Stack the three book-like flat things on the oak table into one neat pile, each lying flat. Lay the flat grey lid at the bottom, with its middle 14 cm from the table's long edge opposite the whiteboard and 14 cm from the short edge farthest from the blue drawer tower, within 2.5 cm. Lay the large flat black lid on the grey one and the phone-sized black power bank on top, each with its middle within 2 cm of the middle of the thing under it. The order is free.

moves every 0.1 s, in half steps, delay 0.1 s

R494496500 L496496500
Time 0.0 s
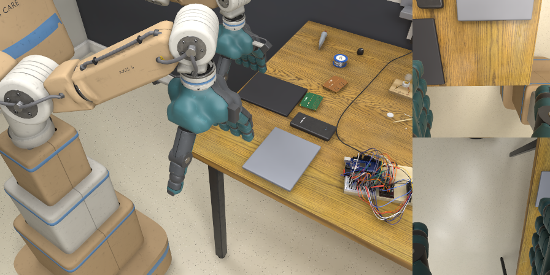C547 R490654385500600500559500581156t500404681i543593684m514593684r486593684l457593684e412617393 L509696495500600500441500419156t500597680i543407683m514407683r486407683l457407683e451647551

Lt500502499i500498499m500498499r500498499l500498499
Lt500510494i500490495m500490495r500490495l500490495
Lt500517488i500483490m500483490r500483490l500483490
Lt500524482i500476484m500476484r500476484l500476484
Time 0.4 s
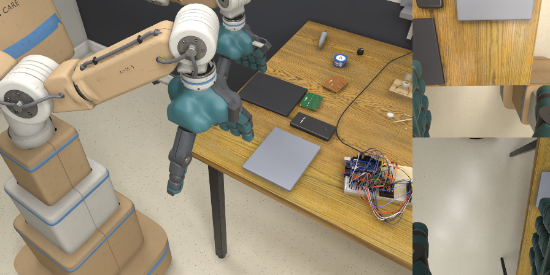C547 R491654385500600500559500581156t500404681i543593684m514593684r486593684l457593684e412617393 L509696495500600500441500419156t500600678i543402681m514402681r486402681l457402681e451647551

Lt500519485i500480486m500480486r500480486l500480486
Lt500515488
Li500494496m500494496r500494496l500494496
hold
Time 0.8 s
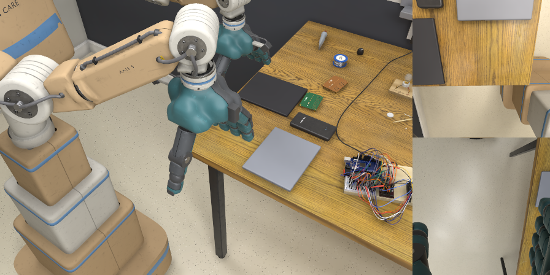C547 R491654385500600500559500581156t500404681i543593684m514593684r486593684l457593684e412617393 L509696495500600500441500419156t500620664i543380667m514380667r486380667l457380667e451647551

Lt500499500i500501500m500501500r500501500l500501500
L504494492500504500500t500493506i500508504m500508504r500508504l500508504
L515494481500510500500t500488510i500513508m500513508r500513508l500513508
R494498498 L526492468500524500500t500488511i500513509m500513509r500513509l500513509
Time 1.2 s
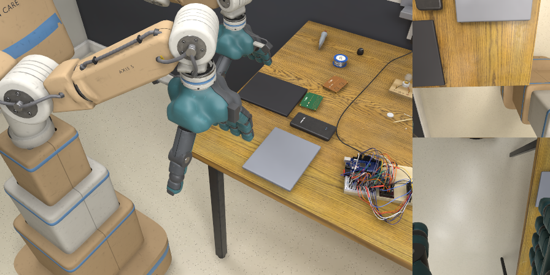C547 R490654385500600500559500581156t500404681i543593684m514593684r486593684l457593684e412617393 L510695494500600500440500420156t500619664i543384668m514384668r486384668l457384668e451648550

L536490460500542498500t500499501i500501500m500501500r500501500l500501500
L536490458500552498500t500489507i500505503m500505503r500505503l500505503
L534490462500554498500t500494504i500501501m500501501r500501501l500501501
L534490462500554498500t500487507i500505503m500505503r500505503l500505503
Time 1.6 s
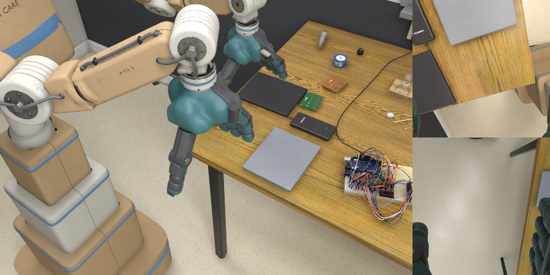C547 R491654385500600500559500581156t500404681i543593684m514593684r486593684l457593684e412617393 L518695485499600500417499444156t500611671i543391673m514391673r486391673l457391673e456650539

R494496502 L534492464500552498500t500499501i500501501m500501501r500501501l500501501
L534494462500554496500t500498502i500501501m500501501r500501501l500501501
L534492462500554496500t500494503i500503501m500503501r500503501l500503501
L532492464500554498500t500499500i500501500m500501500r500501500l500501500
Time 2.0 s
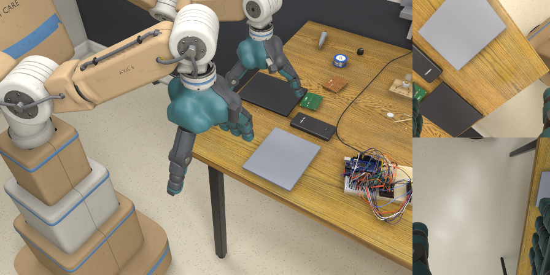C547 R491654385500600500559500581156t500404681i543593684m514593684r486593684l457593684e412617394 L527694477499600499402499482156t500606674i543393675m514393675r486393675l457393675e461649527

L530490462500554498500t500502498i500501501m500501501r500501501l500501501
L530488460500554496500
L534488460500554496500
L534490460500552496500
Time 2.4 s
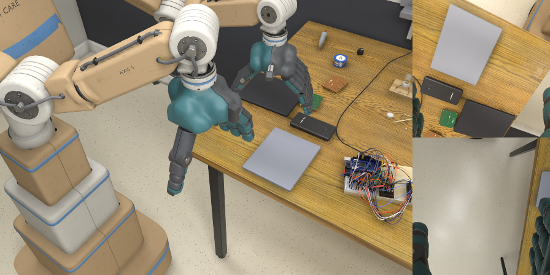C547 R491654385500600500559500581156t500404681i543593684m514593684r486593684l457593684e412617394 L534693469499600499403500524156t500606674i543395676m514395676r486395676l457395676e466647516

L534490458500552496500
L530492460500544496500
L524492469502526498500
L515494479500512498500
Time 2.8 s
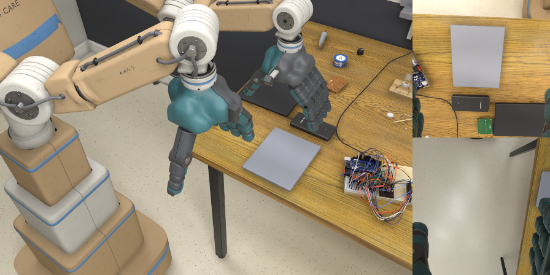C547 R491654385500600500559500581156t500404681i543593684m514593684r486593684l457593684e412617394 L542692460500600499417500556156t500608673i543395676m514395676r486395676l457395676e471641505

hold
L496496500
hold
hold
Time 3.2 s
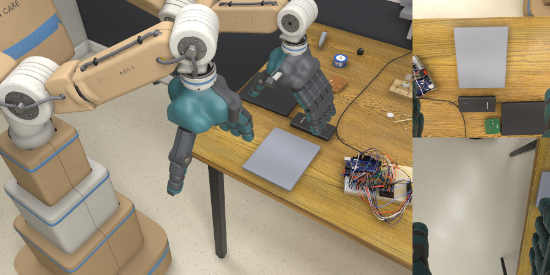C547 R491654385500600500559500581156t500404681i543593684m514593684r486593684l457593684e412617394 L544692458500600499419501559156t500608673i543395676m514395676r486395676l457395676e472639501

R494500498 L496498500
R494510498e506496496 L496508500e505504486
R494526500e506512496 L496524500e507518486
R494538500e506524498 L496536500e505530486
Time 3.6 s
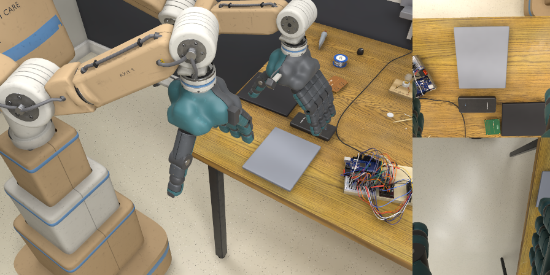C547 R490656385500600500559500581156t500404681i543593684m514593684r486593684l457593684e412618394 L544694458500600499419501559156t500608673i543395676m514395676r486395676l457395676e472640501

R494546500e504530498 L498544500e505534486
R494548500e504532498 L496548500e503536486
R494546500e506530498 L494544500e503536486
R494540500e506526498 L494538500e505534488
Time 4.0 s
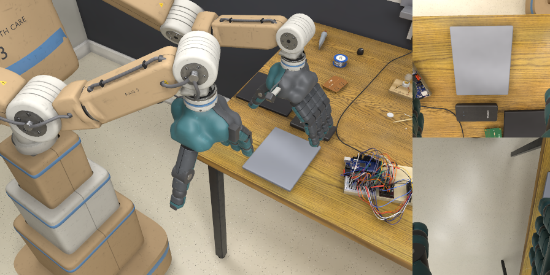C547 R491667385500600500559500581156t500404681i543593684m514593684r486593684l457593684e412628394 L544705458500600499419501559156t500608673i543395676m514395676r486395676l457395676e472649501

R494538500e506524496 L496536500e505532488
R494536500e508524496 L496536500e507532488
R496540500e508526496 L496538500e505534488
R496540500e508526496 L496538500e505534488
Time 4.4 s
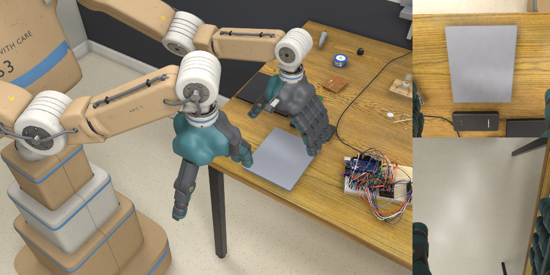C547 R491676385500600500559500581156t500404681i543593684m514593684r486593684l457593684e412638394 L544714458500600499419501559156t500608673i543395676m514395676r486395676l457395676e472659501

R496540500e508526496 L496536500e505534488
R494542500e508526496 L496536500e507534488
R494542500e508526496 L496534500e507534488
R494534500502500500500e508522494 L496528500e507532490
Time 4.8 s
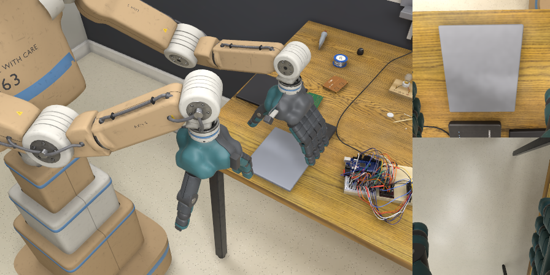C547 R491686385500600500559500581156t500404681i543593684m514593684r486593684l457593684e413647394 L544723458500600499419501559156t500608673i543395676m514395676r486395676l457395676e472669501

R494520500e510512493 L496516500e509524489
R494504498500500500500
hold
hold
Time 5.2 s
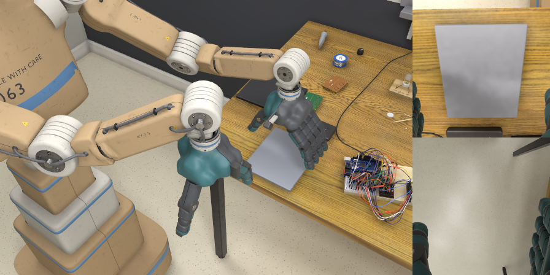C547 R491690385499600501559500581156t500404681i543593684m514593684r486593684l457593684e413653393 L544727458500600499419501559156t500608673i543395676m514395676r486395676l457395676e473675502

hold
R496500502
L496500500
L492516500
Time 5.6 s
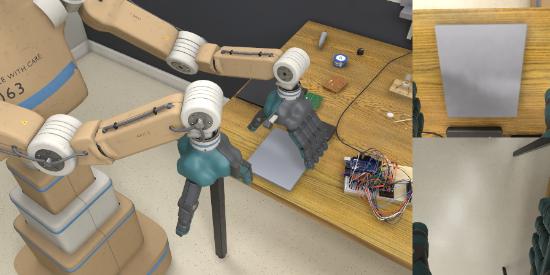C547 R491690385499600501559500581156t500404681i543593684m514593684r486593684l457593684e413653393 L544727458500600499419501559156t500608673i543395676m514395676r486395676l457395676e473675502

L490534503
L490552503
L494554500
L496542498
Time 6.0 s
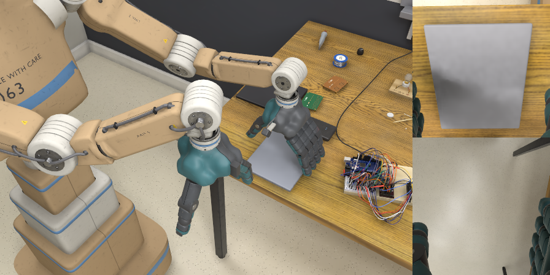C547 R491690385499600501559500581156t500404681i543593684m514593684r486593684l457593684e413653393 L543736459500600499419500559156t500608673i543395676m514395676r486395676l457395676e471677501

L496526498
L496510498
hold
hold
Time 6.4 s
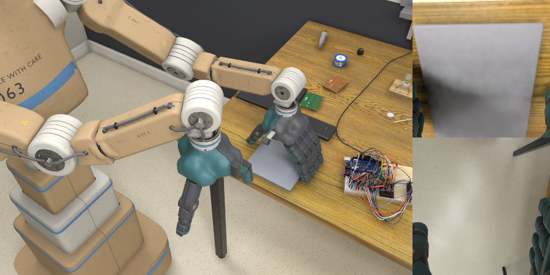C547 R491690385499600501559500581156t500404681i543593684m514593684r486593684l457593684e413653393 L543742458500600499419501559156t500608673i543395676m514395676r486395676l457395676e470679500

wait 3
L494494500
L492492500
hold
hold
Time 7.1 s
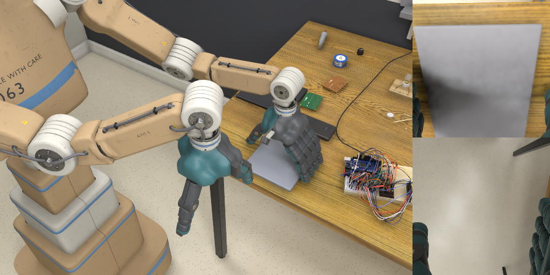C547 R491690385499600501559500581156t500404681i543593684m514593684r486593684l457593684e413653393 L542741458500600499419501559156t500608673i543395676m514395676r486395676l457395676e469679500

hold
Lt500499501i500505503m500505503r500505503l500505503
Lt500493504i500510506m500510506r500510506l500510506
Lt500491506i500512507m500512507r500512507l500512507
Lt500491506i500511505m500511505r500511505l500511505
Lt500492505i500511502m500511502r500511502l500511502
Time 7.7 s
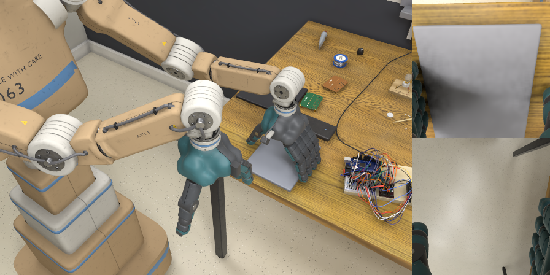C547 R491690385499600501559500581156t500404681i543593684m514593684r486593684l457593684e413653393 L542741458500600499419501559156t500604675i543403681m514403681r486403681l457403681e469679500

Lt500491503i500507501m500507501r500507501l500507501
Lt500489502i500505500m500505500r500505500l500505500
Lt500498501i500501501m500501501r500501501l500501501
Lt500490505i500506502m500506502r500506502l500506502
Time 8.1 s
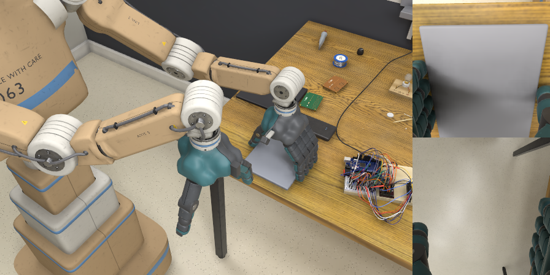C547 R491690385499600501559500581156t500404681i543593684m514593684r486593684l457593684e413653393 L542741458500600499419501559156t500597679i543411683m514411683r486411683l457411683e469679500

L496494500t500480509i500511504m500511504r500511504l500511504
Lt500473510i500513504m500513504r500513504l500513504
hold
Lt500471510i500513503m500513503r500513503l500513503
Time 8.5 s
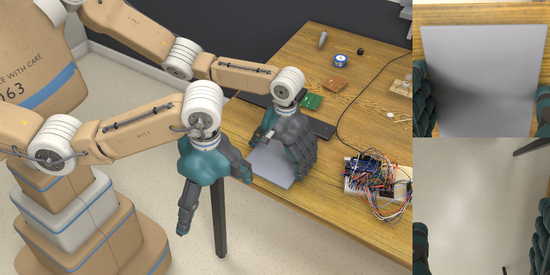C547 R491690385499600501559500581156t500404681i543593684m514593684r486593684l457593684e413653393 L542741458500600499419501559156t500597680i543413684m514413684r486413684l457413684e469679500

hold
hold
L496478502
L496456502
L498444500
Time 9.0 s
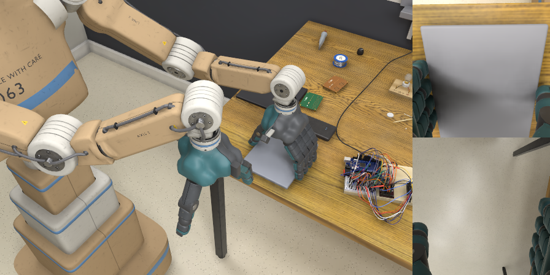C547 R491691385499600501559500581156t500404681i543593684m514593684r486593684l457593684e413653393 L542738459500600499419501559156t500597680i543414684m514414684r486414684l457414684e470679501

L498448498
L498464498
hold
hold
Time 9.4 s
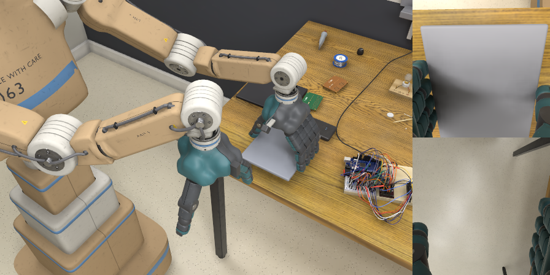C547 R491690385499600501559500581156t500404681i543593684m514593684r486593684l457593684e413653393 L543730458501600499419501559156t500597680i543414684m514414684r486414684l457414684e471677502

hold
L486494509500488500500
L473494520500476500500
L468496528500460500500
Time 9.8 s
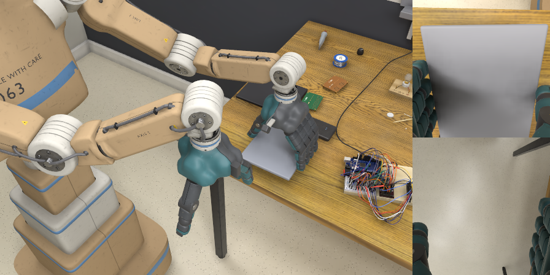C547 R491691385499600501559500581156t500404681i543593684m514593684r486593684l457593684e413653393 L541730459500600499416501554156t500597680i543414684m514414684r486414684l457414684e471677503

L468494528500450500500
L468494528500446500500
L468492528500444502500
L468494528500444502500
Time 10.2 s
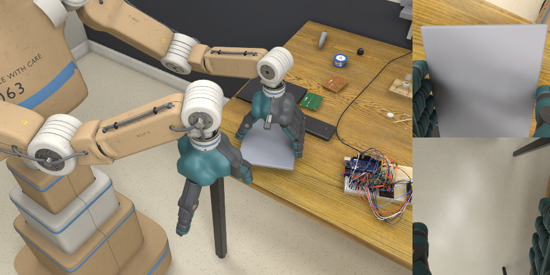C547 R491690385499600501559500581156t500404681i543593684m514593684r486593684l457593684e413653393 L534730466502600499402502519156t500597680i543414684m514414684r486414684l457414684e467682511

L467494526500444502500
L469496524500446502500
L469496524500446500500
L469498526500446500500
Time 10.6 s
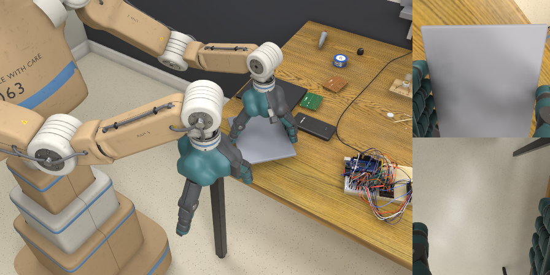C547 R491690385499600501559500581156t500404681i543593684m514593684r486593684l457593684e413653393 L528729471501600500403501476156t500597680i543414684m514414684r486414684l457414684e464685519

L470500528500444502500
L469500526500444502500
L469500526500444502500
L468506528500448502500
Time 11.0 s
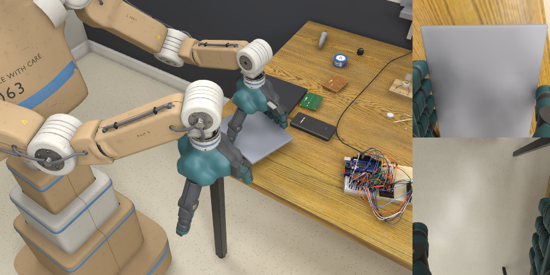C547 R491690385499600501559500581156t500404681i543593684m514593684r486593684l457593684e413653393 L522730477501600501422501438156t500597680i543414684m514414684r486414684l457414684e460687527

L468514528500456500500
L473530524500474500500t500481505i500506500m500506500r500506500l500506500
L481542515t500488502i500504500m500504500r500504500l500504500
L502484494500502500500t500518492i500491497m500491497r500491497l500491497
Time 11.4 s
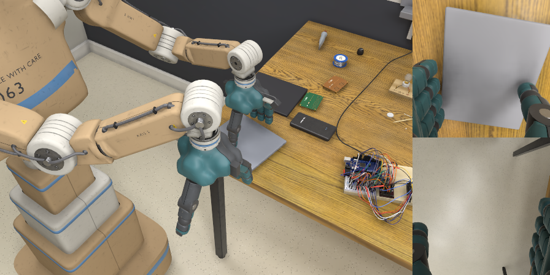C547 R491690385499600501559500581156t500404681i543593684m514593684r486593684l457593684e413653393 L516736483501600501441501419118t500570689i543426687m514426687r486426687l457426687e455689534

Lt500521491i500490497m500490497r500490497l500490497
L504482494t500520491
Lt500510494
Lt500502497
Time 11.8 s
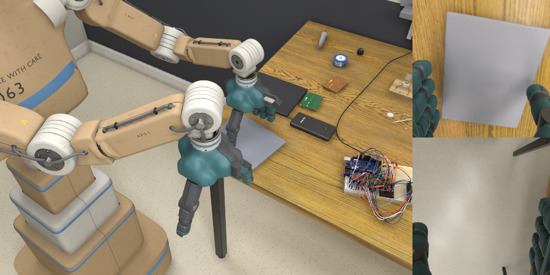C547 R491691385499600501559500581156t500404681i543593684m514593684r486593684l457593684e413653393 L517733481501600501441501420142t500585682i543418684m514418684r486418684l457418684e456688533

L496492498500504498500t500502500
L496488492500508498500t500508498i500493498m500493498r500493498l500493498
L493482486500514500500t500517495i500483495m500483495r500483495l500483495
L491480485500522500500t500519492i500480493m500480493r500480493l500480493
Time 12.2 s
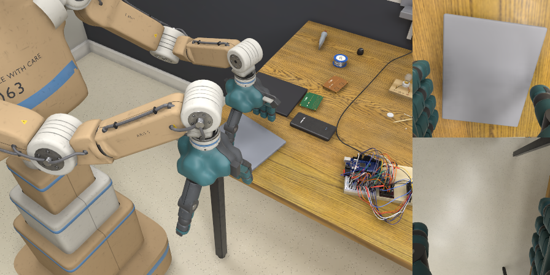C547 R491690385499600501559500581156t500404681i543593684m514593684r486593684l457593684e413653393 L517732480502600500437502422150t500590680i543414683m514414683r486414683l457414683e456688533

L491482488500524500500t500516493i500484494m500484494r500484494l500484494
L494488492500516500500
hold
hold
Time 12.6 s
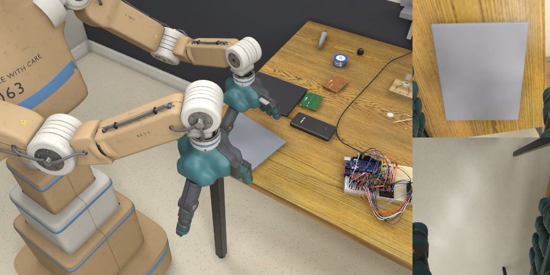C547 R491690385499600501559500581156t500404681i543593684m514593684r486593684l457593684e413653393 L516729478502600500427502432156t500606674i543396677m514396677r486396677l457396677e456688531

L498510498
L500524496
L500538496500498500500
L500544498502498500500
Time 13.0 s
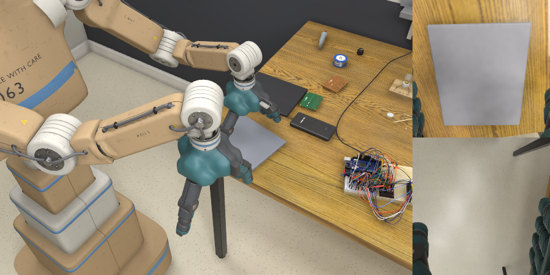C547 R491690385499600501559500581156t500404681i543593684m514593684r486593684l457593684e413653393 L516733478501600500427501431156t500608673i543396676m514396676r486396676l457396676e456690530

L498538500
L496524500
L496510500
hold
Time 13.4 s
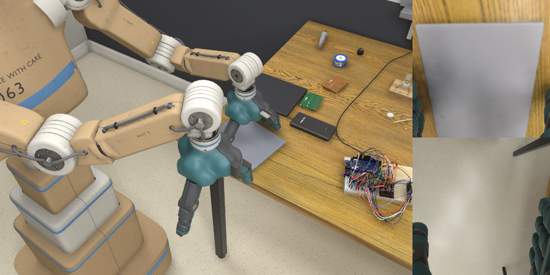C547 R491690385499600501559500581156t500404681i543593684m514593684r486593684l457593684e413653393 L517741478501600501428502431156t500608673i543396676m514396676r486396676l457396676e453693528

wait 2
Lt500495503i500504503m500504503r500504503l500504503
Lt500490506i500510506m500510506r500510506l500510506
Lt500489507i500511507m500511507r500511507l500511507
Lt500490506i500511505m500511505r500511505l500511505
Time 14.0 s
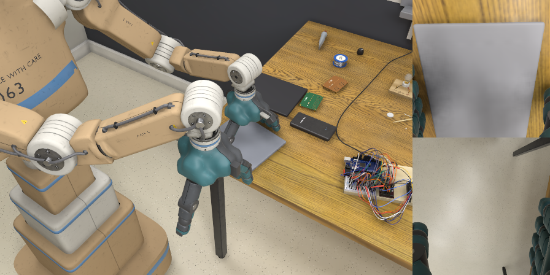C547 R491690385499600501559500581156t500404681i543593684m514593684r486593684l457593684e413653393 L517742477501600501428502431156t500605675i543399679m514399679r486399679l457399679e452693528

Lt500490503i500510502m500510502r500510502l500510502
Lt500488502
Lt500492501i500505500m500505500r500505500l500505500
Lt500493503i500502501m500502501r500502501l500502501
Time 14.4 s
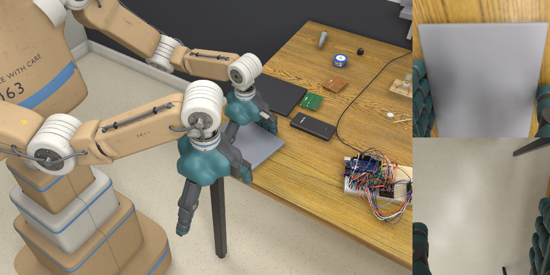C547 R491690385499600501559500581156t500404681i543593684m514593684r486593684l457593684e413653393 L516741477501600501428501431156t500597679i543410683m514410683r486410683l457410683e452693528

Lt500483508i500507503m500507503r500507503l500507503
Lt500472511i500511505m500511505r500511505l500511505
Lt500469510i500512504m500512504r500512504l500512504
Lt500469509i500513504m500513504r500513504l500513504
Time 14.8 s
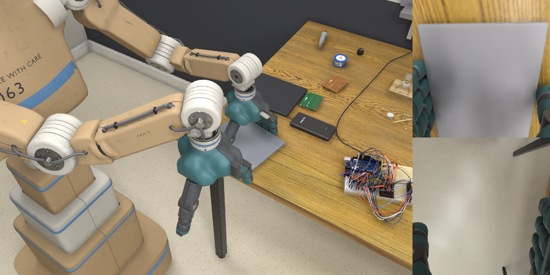C547 R491690385499600501559500581156t500404681i543593684m514593684r486593684l457593684e413653393 L517741477501600501428501431156t500596680i543411683m514411683r486411683l457411683e453693528

hold
hold
L498476500
L498454498
L498444498
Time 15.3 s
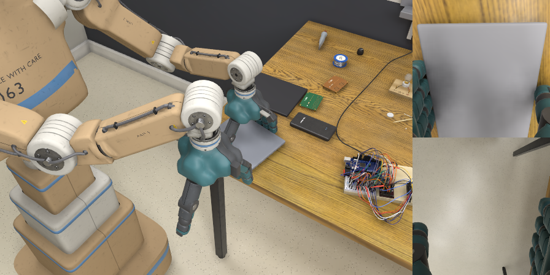C547 R491691385499600501559500581156t500404681i543593684m514593684r486593684l457593684e413653393 L517738477501600501428502431156t500595680i543411684m514411684r486411684l457411684e453693528

L496450500
L498468500
hold
hold
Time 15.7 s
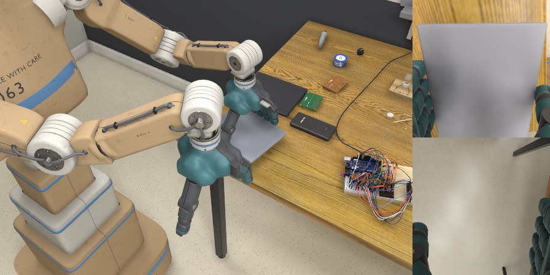C547 R491690385499600501559500581156t500404681i543593684m514593684r486593684l457593684e413653393 L517731477502600501428502431156t500595680i543411684m514411684r486411684l457411684e456689529

L496496500
L494496502
L491502515500492500500
L488512529500482500500
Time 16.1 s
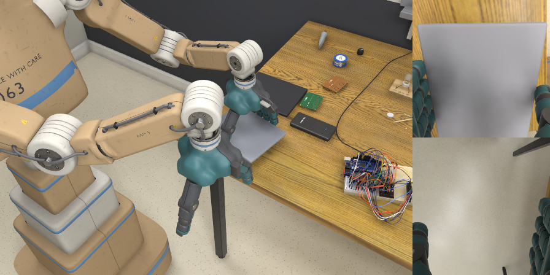C547 R491690385499600501559500581156t500404681i543593684m514593684r486593684l457593684e413653393 L516731478501600501428502431156t500595680i543411684m514411684r486411684l457411684e456689529

L492530527500478500500
L495542516500476500500
L496536506500484500500
L496524500
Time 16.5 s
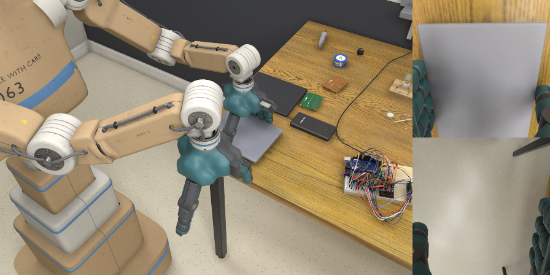C547 R491690385499600501559500581156t500404681i543593684m514593684r486593684l457593684e413653393 L515739483501600501441502420156t500595680i543411684m514411684r486411684l457411684e453691534

L496510500
hold
hold
L498496500
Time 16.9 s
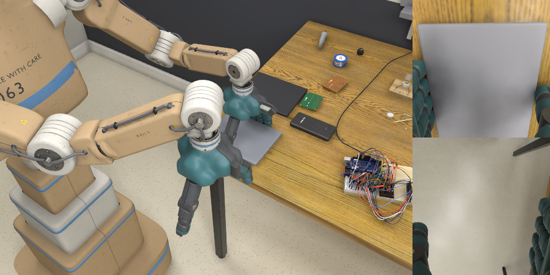C547 R491690385499600501559500581156t500404681i543593684m514593684r486593684l457593684e413653393 L515741483501600501441501419156t500595680i543411684m514411684r486411684l457411684e451692533

hold
hold
hold
L500496500
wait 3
Lt500486505i500507502m500507502r500507502l500507502
Lt500501500i500499500m500499500r500499500l500499500
L498494500
L498490500t500501500i500498500m500498500r500498500l500498500
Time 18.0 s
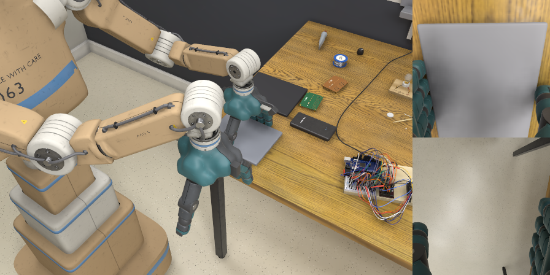C547 R491690385499600501559500581156t500404681i543593684m514593684r486593684l457593684e413653393 L515741483501600501441501419156t500596680i543410684m514410684r486410684l457410684e452692533

L498474500t500501500i500498500m500498500r500498500l500498500
L500456504t500502500i500497500m500497500r500497500l500497500
L511438523t500507496i500491496m500491496r500491496l500491496
L525432547t500511493i500488493m500488493r500488493l500488493
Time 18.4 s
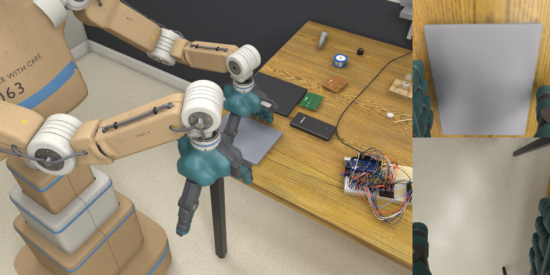C547 R491690385499600501559500581156t500404681i543593684m514593684r486593684l457593684e413653393 L516737483501600501441502419156t500598679i543407683m514407683r486407683l457407683e453690534

L536452570t500509494
L543478586
L550492595500498500500
L554492595
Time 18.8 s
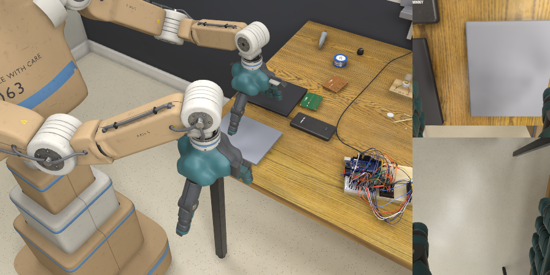C547 R491690385499600501559500581156t500404681i543593684m514593684r486593684l457593684e413653393 L524727497501600501441502419156t500607674i543396677m514396677r486396677l457396677e459678546

L554490595500498498500
L554492595500498498500
L550494595
L545494587502498498500
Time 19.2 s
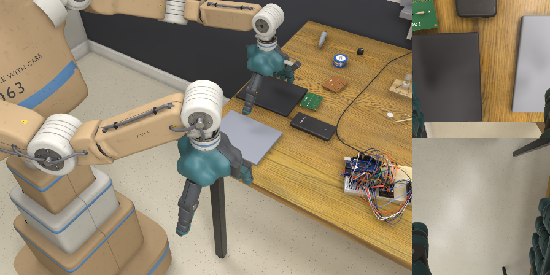C547 R491690385499600501559500581156t500404681i543593684m514593684r486593684l457593684e413653393 L536727518500600501442501419156t500608673i543395676m514395676r486395676l457395676e462667555

L534494568
L521494545
L507494522
hold
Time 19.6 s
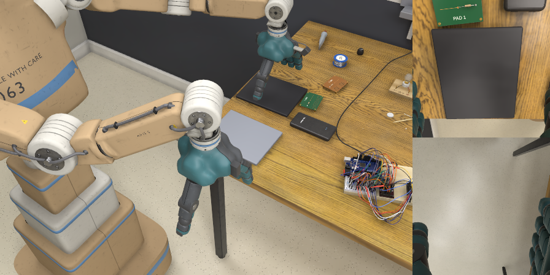C547 R491691385499600501559500581156t500404681i543593684m514593684r486593684l457593684e413653393 L545726533500600501443500418156t500608673i543395676m514395676r486395676l457395676e464661556

hold
hold
L496514498
L494534498500498500500
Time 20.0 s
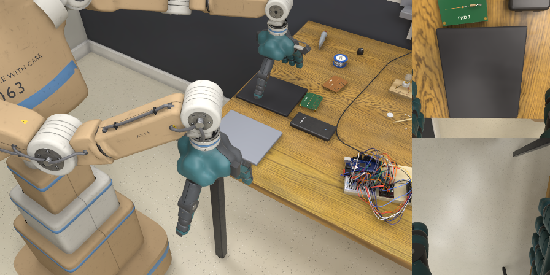C547 R491690385499600501559500581156t500404681i543593684m514593684r486593684l457593684e413653393 L545726534501600501443502418156t500608673i543395676m514395676r486395676l457395676e464661556

L488552499
L486560499
L488550501
L494532500
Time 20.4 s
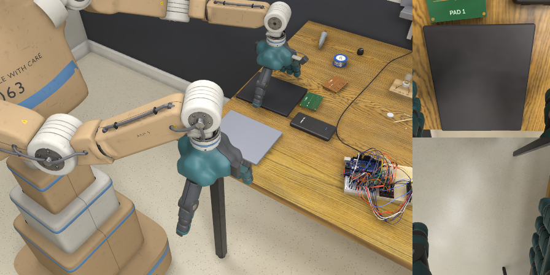C547 R491690385499600501559500581156t500404681i543593684m514593684r486593684l457593684e413653393 L544737533500600501443501418156t500608673i543395676m514395676r486395676l457395676e462667554

L498512500
L496500498500500498500
hold
hold
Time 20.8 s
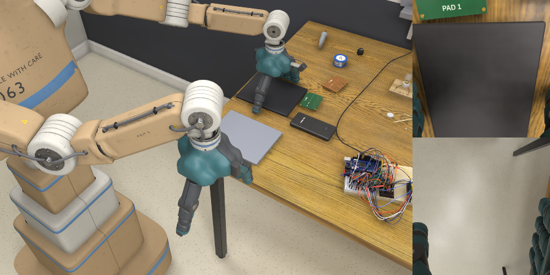C547 R491690385499600501559500581156t500404681i543593684m514593684r486593684l457593684e413653393 L543742533501600501443501418156t500608673i543395676m514395676r486395676l457395676e462669553

Lt500498502i500502502m500502502r500502502l500502502
Lt500492505i500508505m500508505r500508505l500508505
Lt500488507i500512507m500512507r500512507l500512507
Lt500485506i500513505m500513505r500513505l500513505
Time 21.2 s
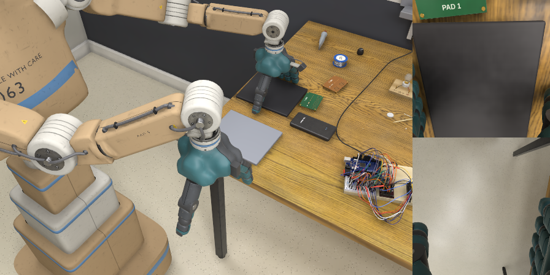C547 R491690385499600501559500581156t500404681i543593684m514593684r486593684l457593684e413653393 L543742533501600501443501418156t500606675i543399679m514399679r486399679l457399679e461669553

Lt500487505i500512503m500512503r500512503l500512503
Li500510501m500510501r500510501l500510501
hold
Lt500491504i500502501m500502501r500502501l500502501
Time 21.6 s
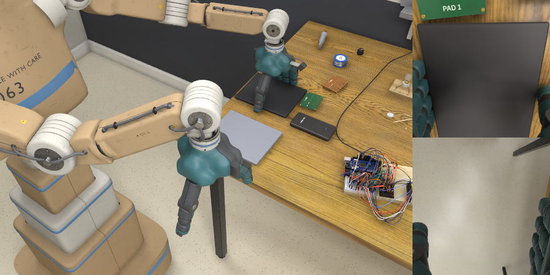C547 R491690385499600501559500581156t500404681i543593684m514593684r486593684l457593684e413653393 L543742533501600501443501418156t500598678i543411683m514411683r486411683l457411683e462669553

Lt500479508i500505503m500505503r500505503l500505503
Lt500468510i500510504m500510504r500510504l500510504
Lt500467510i500512504m500512504r500512504l500512504
L498500502t500468509i500513504m500513504r500513504l500513504
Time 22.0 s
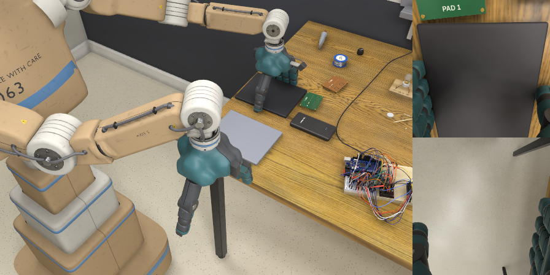C547 R491690385499600501559500581156t500404681i543593684m514593684r486593684l457593684e413653393 L543742533501600501443501418156t500595679i543410683m514410683r486410683l457410683e462669553

L498490502
L498476502
L496454500i500513504m500513504r500513504l500513504
L494440498
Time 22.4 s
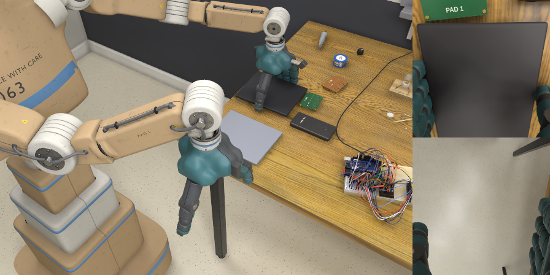C547 R491691385499600501559500581156t500404681i543593684m514593684r486593684l457593684e413653393 L544739533501600501443501418156t500595680i543411683m514411683r486411683l457411683e462668553

L496444500
L498460502
L498478502
hold
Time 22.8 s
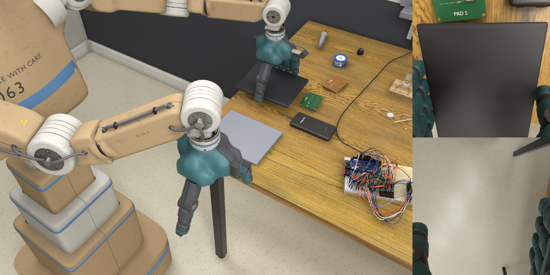C547 R491690385499600501559500581156t500404681i543593684m514593684r486593684l457593684e413653393 L544730533501600501443502418156t500595680i543411683m514411683r486411683l457411683e462663557

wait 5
L496494500
hold
hold
L489494487
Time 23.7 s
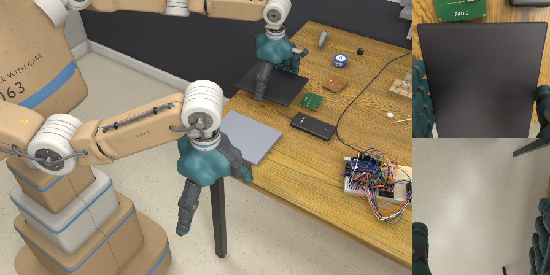C547 R491691385499600501559500581156t500404681i543593684m514593684r486593684l457593684e413653393 L544729534501600501443501418156t500595680i543411683m514411683r486411683l457411683e462663557

L480494471
L467494448
L456494432
L449494421500502500500
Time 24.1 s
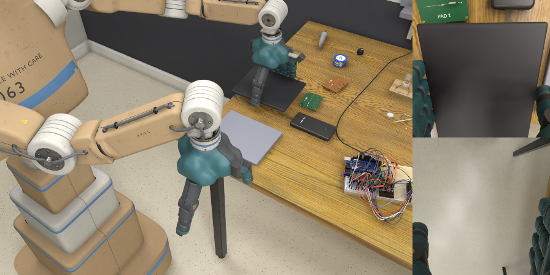C547 R491690385499600501559500581156t500404681i543593684m514593684r486593684l457593684e413653393 L539729525501600502443502418156t500595680i543411683m514411683r486411683l457411683e461665557

L451494415
L451498411
L448500407498502502500
L447498409
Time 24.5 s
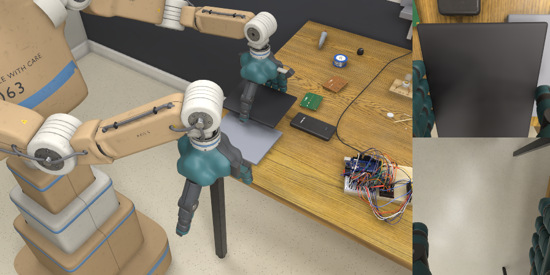C547 R491690385499600501559500581156t500404681i543593684m514593684r486593684l457593684e413653393 L528729507502600502443503418156t500595680i543411683m514411683r486411683l457411683e459672553

L447498411
L449508415
L455518423
L469528446
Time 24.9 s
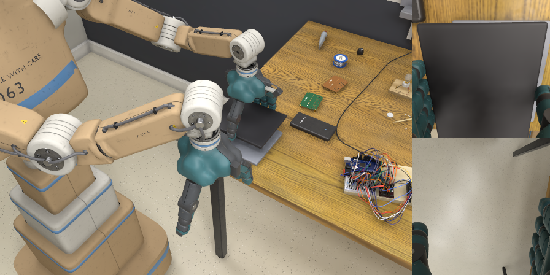C547 R491690385499600501559500581156t500404681i543593684m514593684r486593684l457593684e413653393 L518731488502600502442502418156t500595680i543411683m514411683r486411683l457411683e456684541

L482532473498502502500
L492528492
L496518500
hold
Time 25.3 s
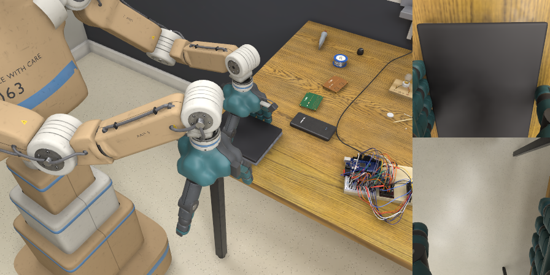C547 R491690385499600501559500581156t500404681i543593684m514593684r486593684l457593684e413653393 L515738482500600501441501419156t500595680i543411683m514411683r486411683l457411683e453691534

hold
hold
L498496500t500470508i500514504m500514504r500514504l500514504
hold
hold
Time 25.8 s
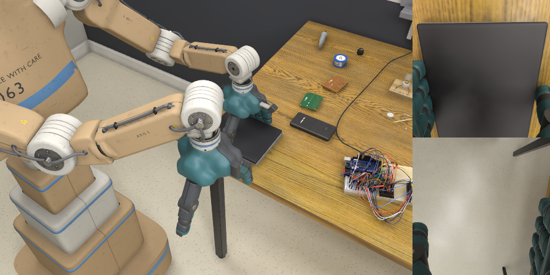C547 R491690385499600501559500581156t500404681i543593684m514593684r486593684l457593684e413653393 L515739482501600501441501419156t500595679i543411683m514411683r486411683l457411683e452691534

L498498500
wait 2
L498496500t500485505i500507502m500507502r500507502l500507502
L498494500t500501500i500501500m500501500r500501500l500501500
Li500499500m500499500r500499500l500499500
L496490498t500501500i500498500m500498500r500498500l500498500
L496478498t500501501i500497500m500497500r500497500l500497500
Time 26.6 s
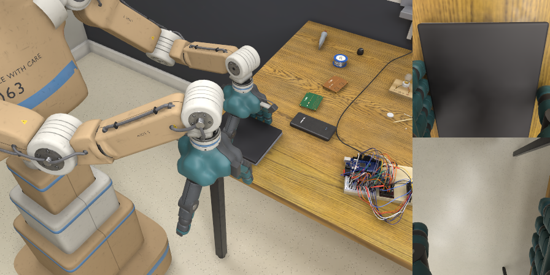C547 R491690385499600501559500581156t500404681i543593684m514593684r486593684l457593684e413653393 L515738482500600501441501419156t500598678i543410683m514410683r486410683l457410683e452691534

L498464500t500502500i500497500m500497500r500497500l500497500
L498458502t500506497i500492497m500492497r500492497l500492497
L498460502t500510494i500488493m500488493r500488493l500488493
L498474500
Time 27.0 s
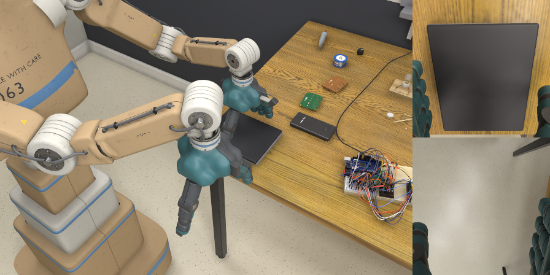C547 R491690385499600501559500581156t500404681i543593684m514593684r486593684l457593684e413653393 L515732482501600501441501419156t500600678i543404682m514404682r486404682l457404682e455689535

hold
hold
hold
L510486505t500497502i500501501m500501501r500501501l500501501
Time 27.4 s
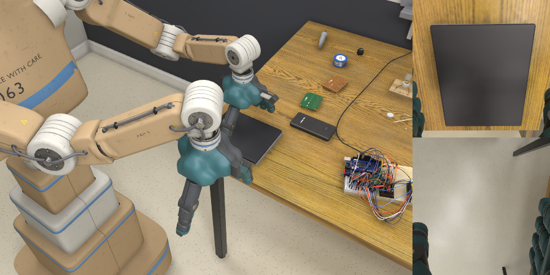C547 R491691385499600501559500581156t500404681i543593684m514593684r486593684l457593684e413653393 L515730482500600501441501419156t500608673i543396676m514396676r486396676l457396676e456687535

L529474508t500491506i500507505m500507505r500507505l500507505
L549458513t500488507i500510507m500510507r500510507l500510507
L565448518t500487506i500511506m500511506r500511506l500511506
L575444522t500485504i500512504m500512504r500512504l500512504
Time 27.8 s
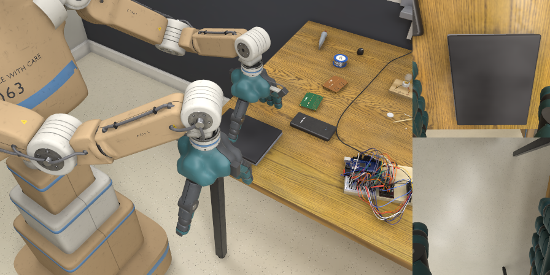C547 R491690385499600501559500581156t500404681i543593684m514593684r486593684l457593684e413653393 L523724484500600501441501419156t500601678i543402681m514402681r486402681l457402681e461683535

L580444523502500498500t500488502i500513502m500513502r500513502l500513502
L581444521t500488500i500512500m500512500r500512500l500512500
L581444517502502496500t500489500i500511500m500511500r500511500l500511500
L581442519504502494500t500490499i500511499m500511499r500511499l500511499
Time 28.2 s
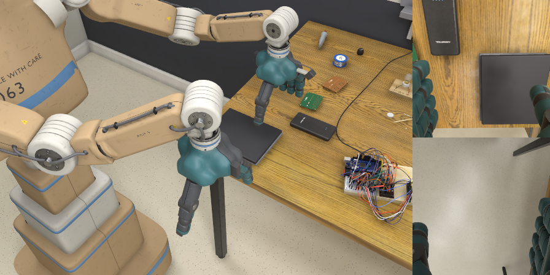C547 R491691385499600501559500581156t500404681i543593684m514593684r486593684l457593684e413653393 L541713489500600501441500419144t500587681i543417684m514417684r486417684l457417684e471671531

L580442523t500490500i500511500m500511500r500511500l500511500
L575444522t500490500i500511500m500511500r500511500l500511500
L571448518504500496500t500489500i500512500m500512500r500512500l500512500
L555458511t500489500i500512500m500512500r500512500l500512500
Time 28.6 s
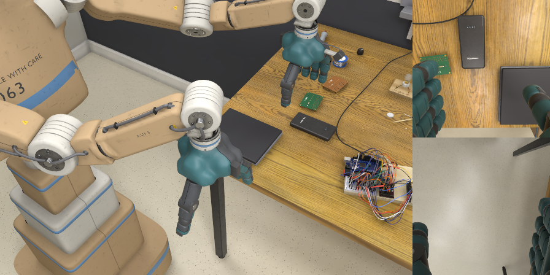C547 R491690385499600501559500581156t500404681i543593684m514593684r486593684l457593684e413653393 L560702494501600502440502420120t500576681i543430684m514430684r486430684l457430684e481657521

L534470504t500490500i500512500m500512500r500512500l500512500
L512484501t500490500i500505500m500505500r500505500l500505500
L500492500t500489500i500505500m500505500r500505500l500505500
Lt500499500i500501500m500501500r500501500l500501500
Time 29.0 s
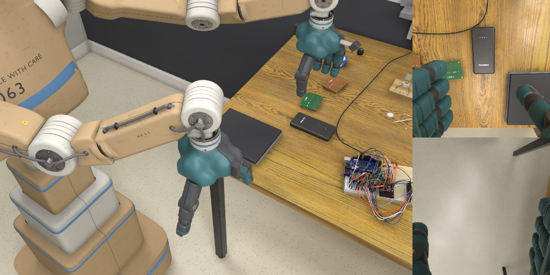C547 R491691385499600501559500581156t500404681i543593684m514593684r486593684l457593684e413653393 L567697495501600503440503420098t500565681i543441684m514441684r486441684l457441684e486646513

Lt500492500i500506500m500506500r500506500l500506500
Lt500498500i500503500m500503500r500503500l500503500
Lt500496500
Lt500496500i500502500m500502500r500502500l500502500
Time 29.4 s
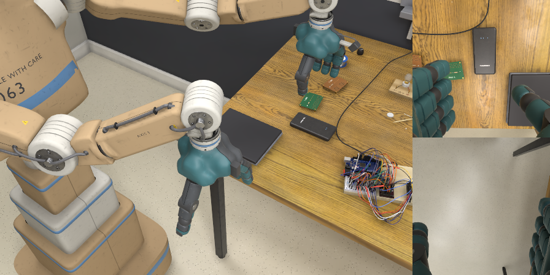C547 R491691385499600501559500581156t500404681i543593684m514593684r486593684l457593684e413653393 L567697495502600503440504420089t500560681i543445684m514445684r486445684l457445684e486647513

R494504500e506490498 L492500498t500499500i500501500m500501500r500501500l500501500e505494482
R494518500e508504498 L492514498t500496500i500502500m500502500r500502500l500502500e505508482
R496534500e508518498 L494530498t500500499i500499500m500499500r500499500l500499500e507524482
R498548500e508528498 L494544500e507534484
R496556500502500502500e506532498 L494548500i500499500m500499500r500499500l500499500e505538486
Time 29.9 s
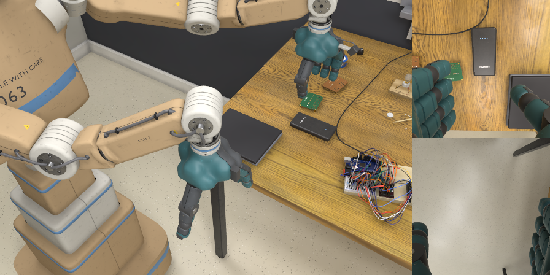C547 R491695385499600501559500581156t500404681i543593684m514593684r486593684l457593684e413657393 L567701494502600503440504420086t500558681i543446684m514446684r486446684l457446684e486651513

R494552500e508530496 L494542500e505536486
R494546498e508530496 L494536500e507534486
R494546500500500500500e508530498 L494536500e507532486
R494546500e508528498 L492534500e507532486
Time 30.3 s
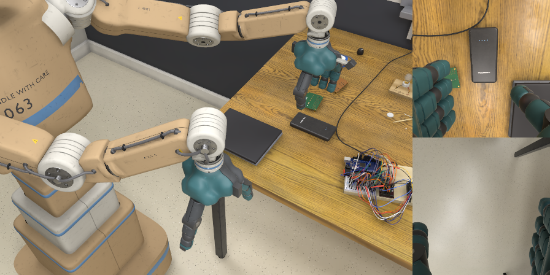C547 R491707385498600502559500581156t500404681i543593684m514593684r486593684l457593684e413668393 L567712494502600503440504420087t500558680i543445684m514445684r486445684l457445684e486662513

R494544500502500502500e508526496 L494532500e507530486
R494542500e510526495 L494530500e507530486
R494544500e510528495 L494530500e507530486
R494546500500500502500e508528498 L494532500e507532486
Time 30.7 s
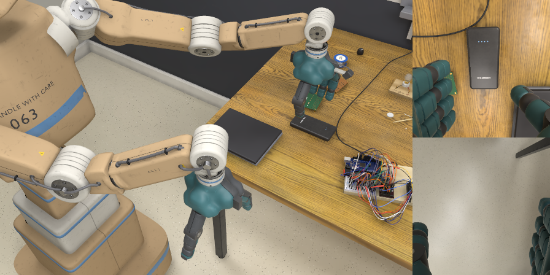C547 R491718385497600502559500581156t500404681i543593684m514593684r486593684l457593684e414677392 L567720494502600503440504420087t500558680i543445684m514445684r486445684l457445684e486671514

R494548500502500502500e510528495 L494534500e507534488
R496540500e510526495 L494528500e507532488
R496528500e512524493 L494516500e509526487
Re510504495 Le509510485
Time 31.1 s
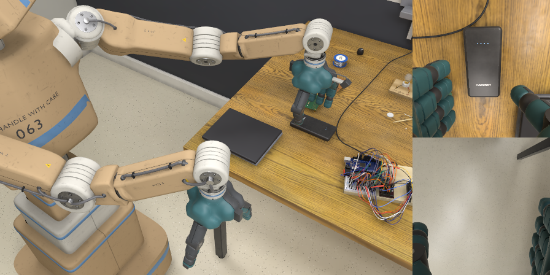C547 R491729385496600504559500581156t500404681i543593684m514593684r486593684l457593684e414687392 L567728494502600503440504420087t500558680i543445684m514445684r486445684l457445684e487680515

hold
hold
hold
hold
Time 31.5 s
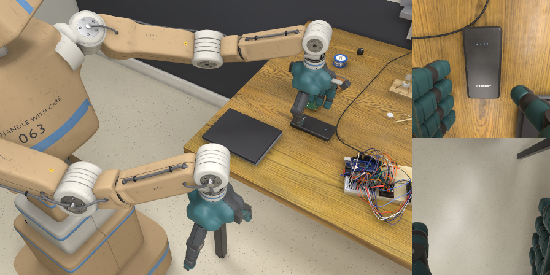C547 R491730385496600503559500581156t500404681i543593684m514593684r486593684l457593684e415690392 L567729494502600503440504420087t500558680i543445684m514445684r486445684l457445684e487682515

L494510500
L494522500
L494538500500498500500
L494542498
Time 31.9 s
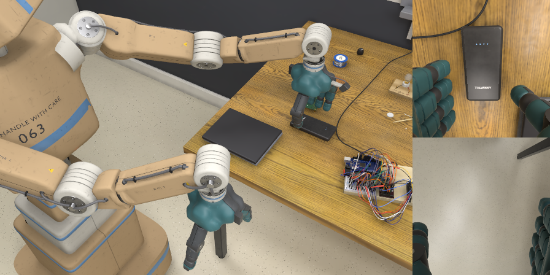C547 R491730385496600504559500581156t500404681i543593684m514593684r486593684l457593684e414690392 L567732494502600503440504420087t500558680i543445684m514445684r486445684l457445684e487683515

L494536498
L494520500
L494506502
L494500500
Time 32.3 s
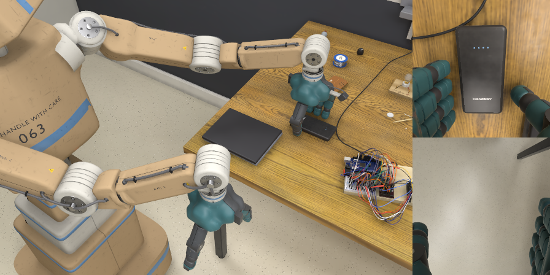C547 R491730385496600504559500581156t500404681i543593684m514593684r486593684l457593684e414690392 L567740494502600503441504419087t500558680i543445684m514445684r486445684l457445684e486687515

hold
hold
Lt500494501i500505500m500505500r500505500l500505500
Lt500488501i500511500m500511500r500511500l500511500
Lt500487501i500512500m500512500r500512500l500512500
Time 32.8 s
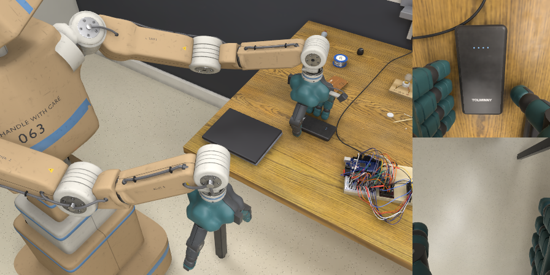C547 R491730385496600504559500581156t500404681i543593684m514593684r486593684l457593684e414690392 L567740494502600503441504419086t500558680i543446684m514446684r486446684l457446684e486687515

Lt500488500i500512500m500512500r500512500l500512500
Lt500488500i500511500m500511500r500511500l500511500
Lt500489500i500500499m500505500r500505500l500505500
Lt500500499i500497500m500500499r500501500l500506500
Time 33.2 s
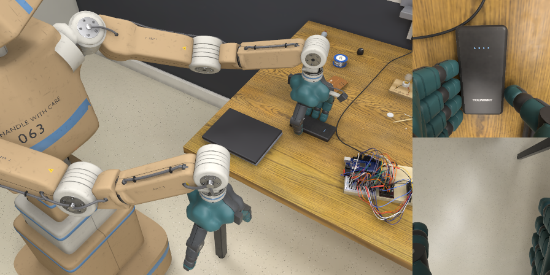C547 R491730385496600504559500581156t500404681i543593684m514593684r486593684l457593684e415690392 L567740494502600503441503419063t500548681i543459684m514459684r486459684l457459684e486686515

Lt500491498i500503499m500503499r500503499l500504499
Lt500481496i500509498m500509498r500509498l500508498
Lt500472494i500512498m500512498r500512498l500512498
Ll500511498
Ll500511498
Lt500474494i500511498m500511498r500511498
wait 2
R494494500 L494492500
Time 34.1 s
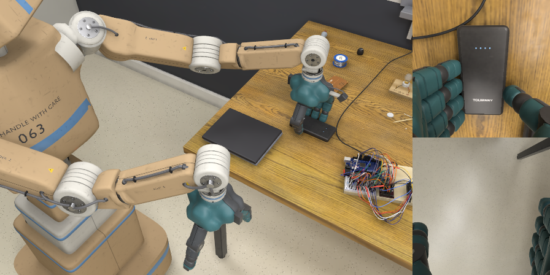C547 R491730385496600504559500581156t500404681i543593684m514593684r486593684l457593684e415690392 L567740494502600503441504419059t500546680i543461683m514461683r486461683l457461683e486687515

R494482500e506468498 L494482500e503480486
R496466500e506448498 L494464500500500498500e503462484
R494452500e506432498 L496446498e503446482
R492446500e506428498 L494438498e505438480
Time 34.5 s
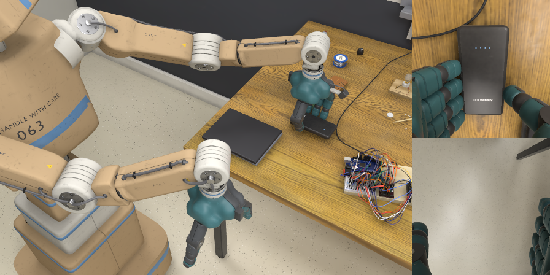C547 R491725385496600503559500581156t500404681i543593684m514593684r486593684l457593684e414686392 L567736494502600503441504419059t500546680i543461683m514461683r486461683l457461683e486684515

R494446500e506428498 L494440500e505438478
R496448500e506428498 L494446500e505440480
R494454500e504432500 L494452500e503442480
R494454500e504432500 L494452498e503442480
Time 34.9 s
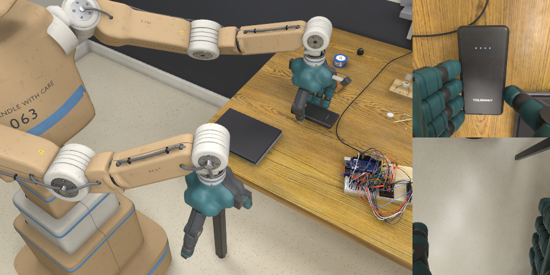C547 R491714385496600503559500581156t500404681i543593684m514593684r486593684l457593684e414674392 L567724494502600503441504419059t500546680i543461683m514461683r486461683l457461683e485673514

R494454500e504430500 L494450500e503440480
R494454500e506430500 L494450500e505438478
R494456500e506432500 L494450500e505440478
R494456500e506432500 L494452500e505442480
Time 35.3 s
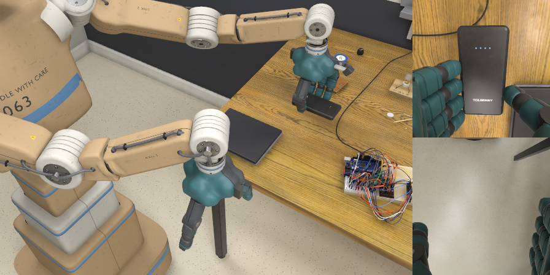C547 R491705385496600504559500581156t500404681i543593684m514593684r486593684l457593684e414663392 L567715494502600503441504419059t500546680i543461683m514461683r486461683l457461683e485662513

R492460500e506434500 L494456500e503444480
R492468500e504438502 L492466500e503446478
R492482500500500500500 L492480500
R494494500
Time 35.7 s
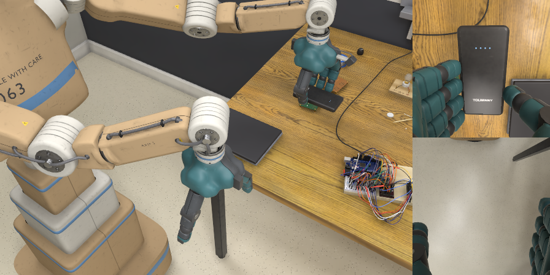C547 R491698385495600504559500581156t500404681i543593684m514593684r486593684l457593684e413653393 L567708494502600503441504419059t500546680i543461683m514461683r486461683l457461683e484652513

hold
hold
hold
L490492501
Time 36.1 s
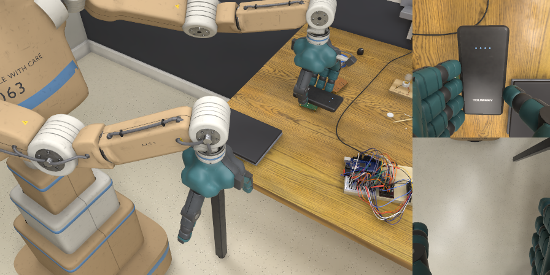C547 R491698385495600504559500581156t500404681i543593684m514593684r486593684l457593684e413653393 L567708494502600503441504419059t500546680i543461683m514461683r486461683l457461683e484652513

L478496499
L460502496
L436510494
L415516489
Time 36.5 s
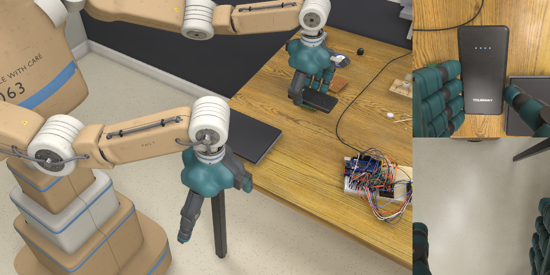C547 R491698385495600504559500581156t500404681i543593684m514593684r486593684l457593684e413653393 L561709493503600504441505419059t500546680i543461683m514461683r486461683l457461683e482656517

L403520486
L397524484498498502500
R494496500 L399526488
L403528490
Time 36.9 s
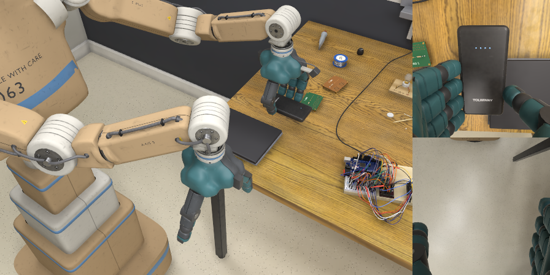C547 R491698385495600504559500581156t500404681i543593684m514593684r486593684l457593684e413652393 L541715490504600504442505419059t500546680i543461683m514461683r486461683l457461683e472670530

L403528488
L403528486498498502500
L403534486
L409540489498500502500
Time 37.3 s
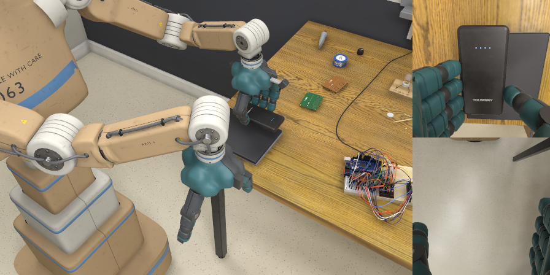C547 R491698385495600504559500581156t500404681i543593684m514593684r486593684l457593684e413652393 L520722488504600503442505418059t500546680i543461683m514461683r486461683l457461683e461680539

L435544492
L464544496
L484534497
L494522498500500502500
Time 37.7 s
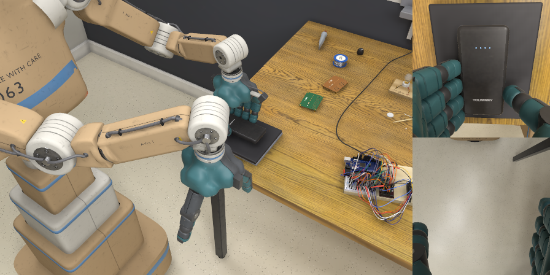C547 R491698385495600504559500581156t500404681i543593684m514593684r486593684l457593684e413652392 L509732486503600503442504419059t500546680i543461683m514461683r486461683l457461683e451689541

L498508500
L496498500
hold
hold
Lt500481496i500509498m500509498r500509498l500508498
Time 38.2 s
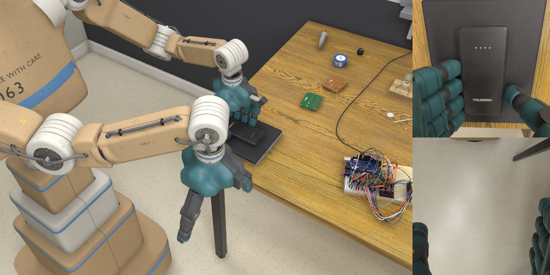C547 R491698385495600504559500581156t500404681i543593684m514593684r486593684l457593684e413652393 L509734486503600503442504419059t500546680i543461683m514461683r486461683l457461683e449690540

Lt500493499i500503499m500503499r500503499l500503499
L498496502t500501500i500499500m500499500r500499500l500499500
L498494502t500501500i500499500m500499500r500499500l500499500
L496482502t500502500i500498500m500498500r500498500l500498500
L496466502498500498500t500502500i500497500m500497500r500497500l500497500
L498444502494500496500t500505500i500493500m500493500r500492500l500493500
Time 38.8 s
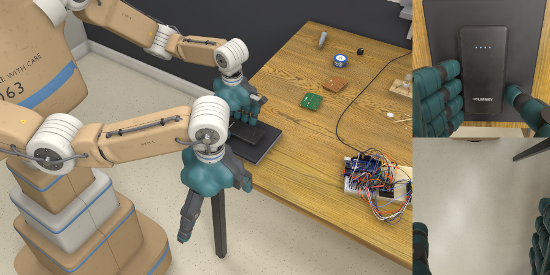C547 R491698385495600504559500581156t500404681i543593684m514593684r486593684l457593684e413652393 L508733487503600503442504419063t500548680i543459683m514459683r486459683l457459683e450690541

L494426502492500498500t500511500i500487500m500487500r500487500l500487500
L480414503492500498500t500516500i500483500m500483500r500483500l500483500
L466412504490500499500t500519500i500481500m500481500r500481500l500481500
L454420507492500500500t500514500
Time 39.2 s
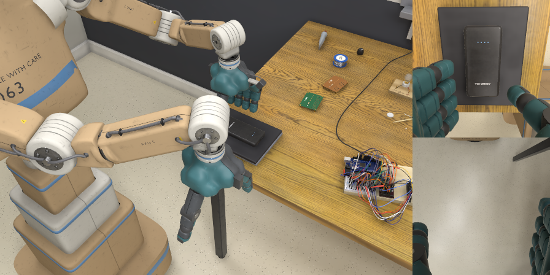C547 R491698385495600504559500581156t500404681i543593684m514593684r486593684l457593684e413652393 L507719487505600498442501418081t500555680i543448684m514448684r486448684l457448684e455680549

L450434509
L458454508498500504500t500504500
L472468506
L484484503
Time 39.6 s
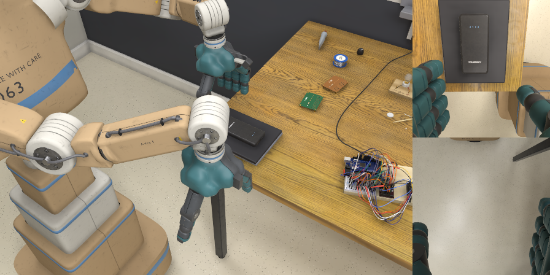C547 R491698385495600504559500581156t500404681i543593684m514593684r486593684l457593684e413652392 L498706489505600495442499418107t500568680i543435684m514435684r486435684l457435684e457666561

hold
hold
L498494500500500502500
hold
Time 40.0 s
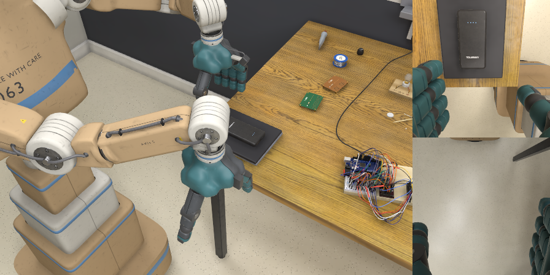C547 R491698385495600504559500581156t500404681i543593684m514593684r486593684l457593684e413652392 L496704489504600494442498418108t500568680i543435684m514435684r486435684l457435684e457663563

hold
hold
hold
hold
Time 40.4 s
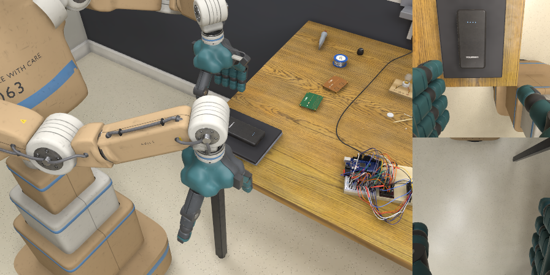C547 R491698385495600504559500581156t500404681i543593684m514593684r486593684l457593684e413652392 L496704489503600495442497418108t500568680i543435684m514435684r486435684l457435684e458663562

hold
hold
hold
hold
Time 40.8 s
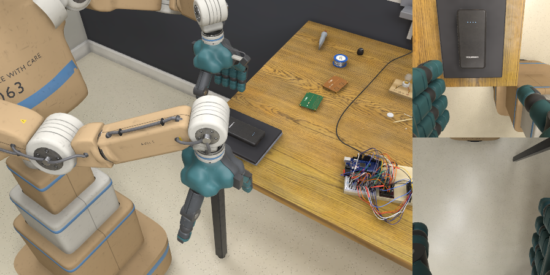C547 R491698385495600504559500581156t500404681i543593684m514593684r486593684l457593684e413652392 L496704489503600495442497418108t500568680i543435684m514435684r486435684l457435684e458663562

hold
hold
hold
hold
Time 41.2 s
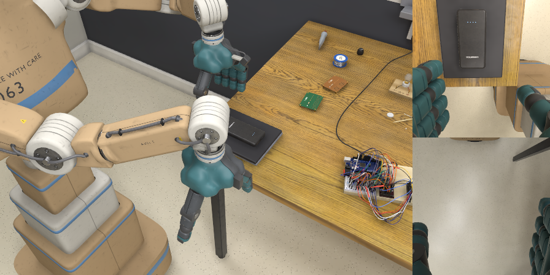C547 R491698385495600504559500581156t500404681i543593684m514593684r486593684l457593684e413652392 L496704489503600495442497418108t500568680i543435684m514435684r486435684l457435684e458663562

done
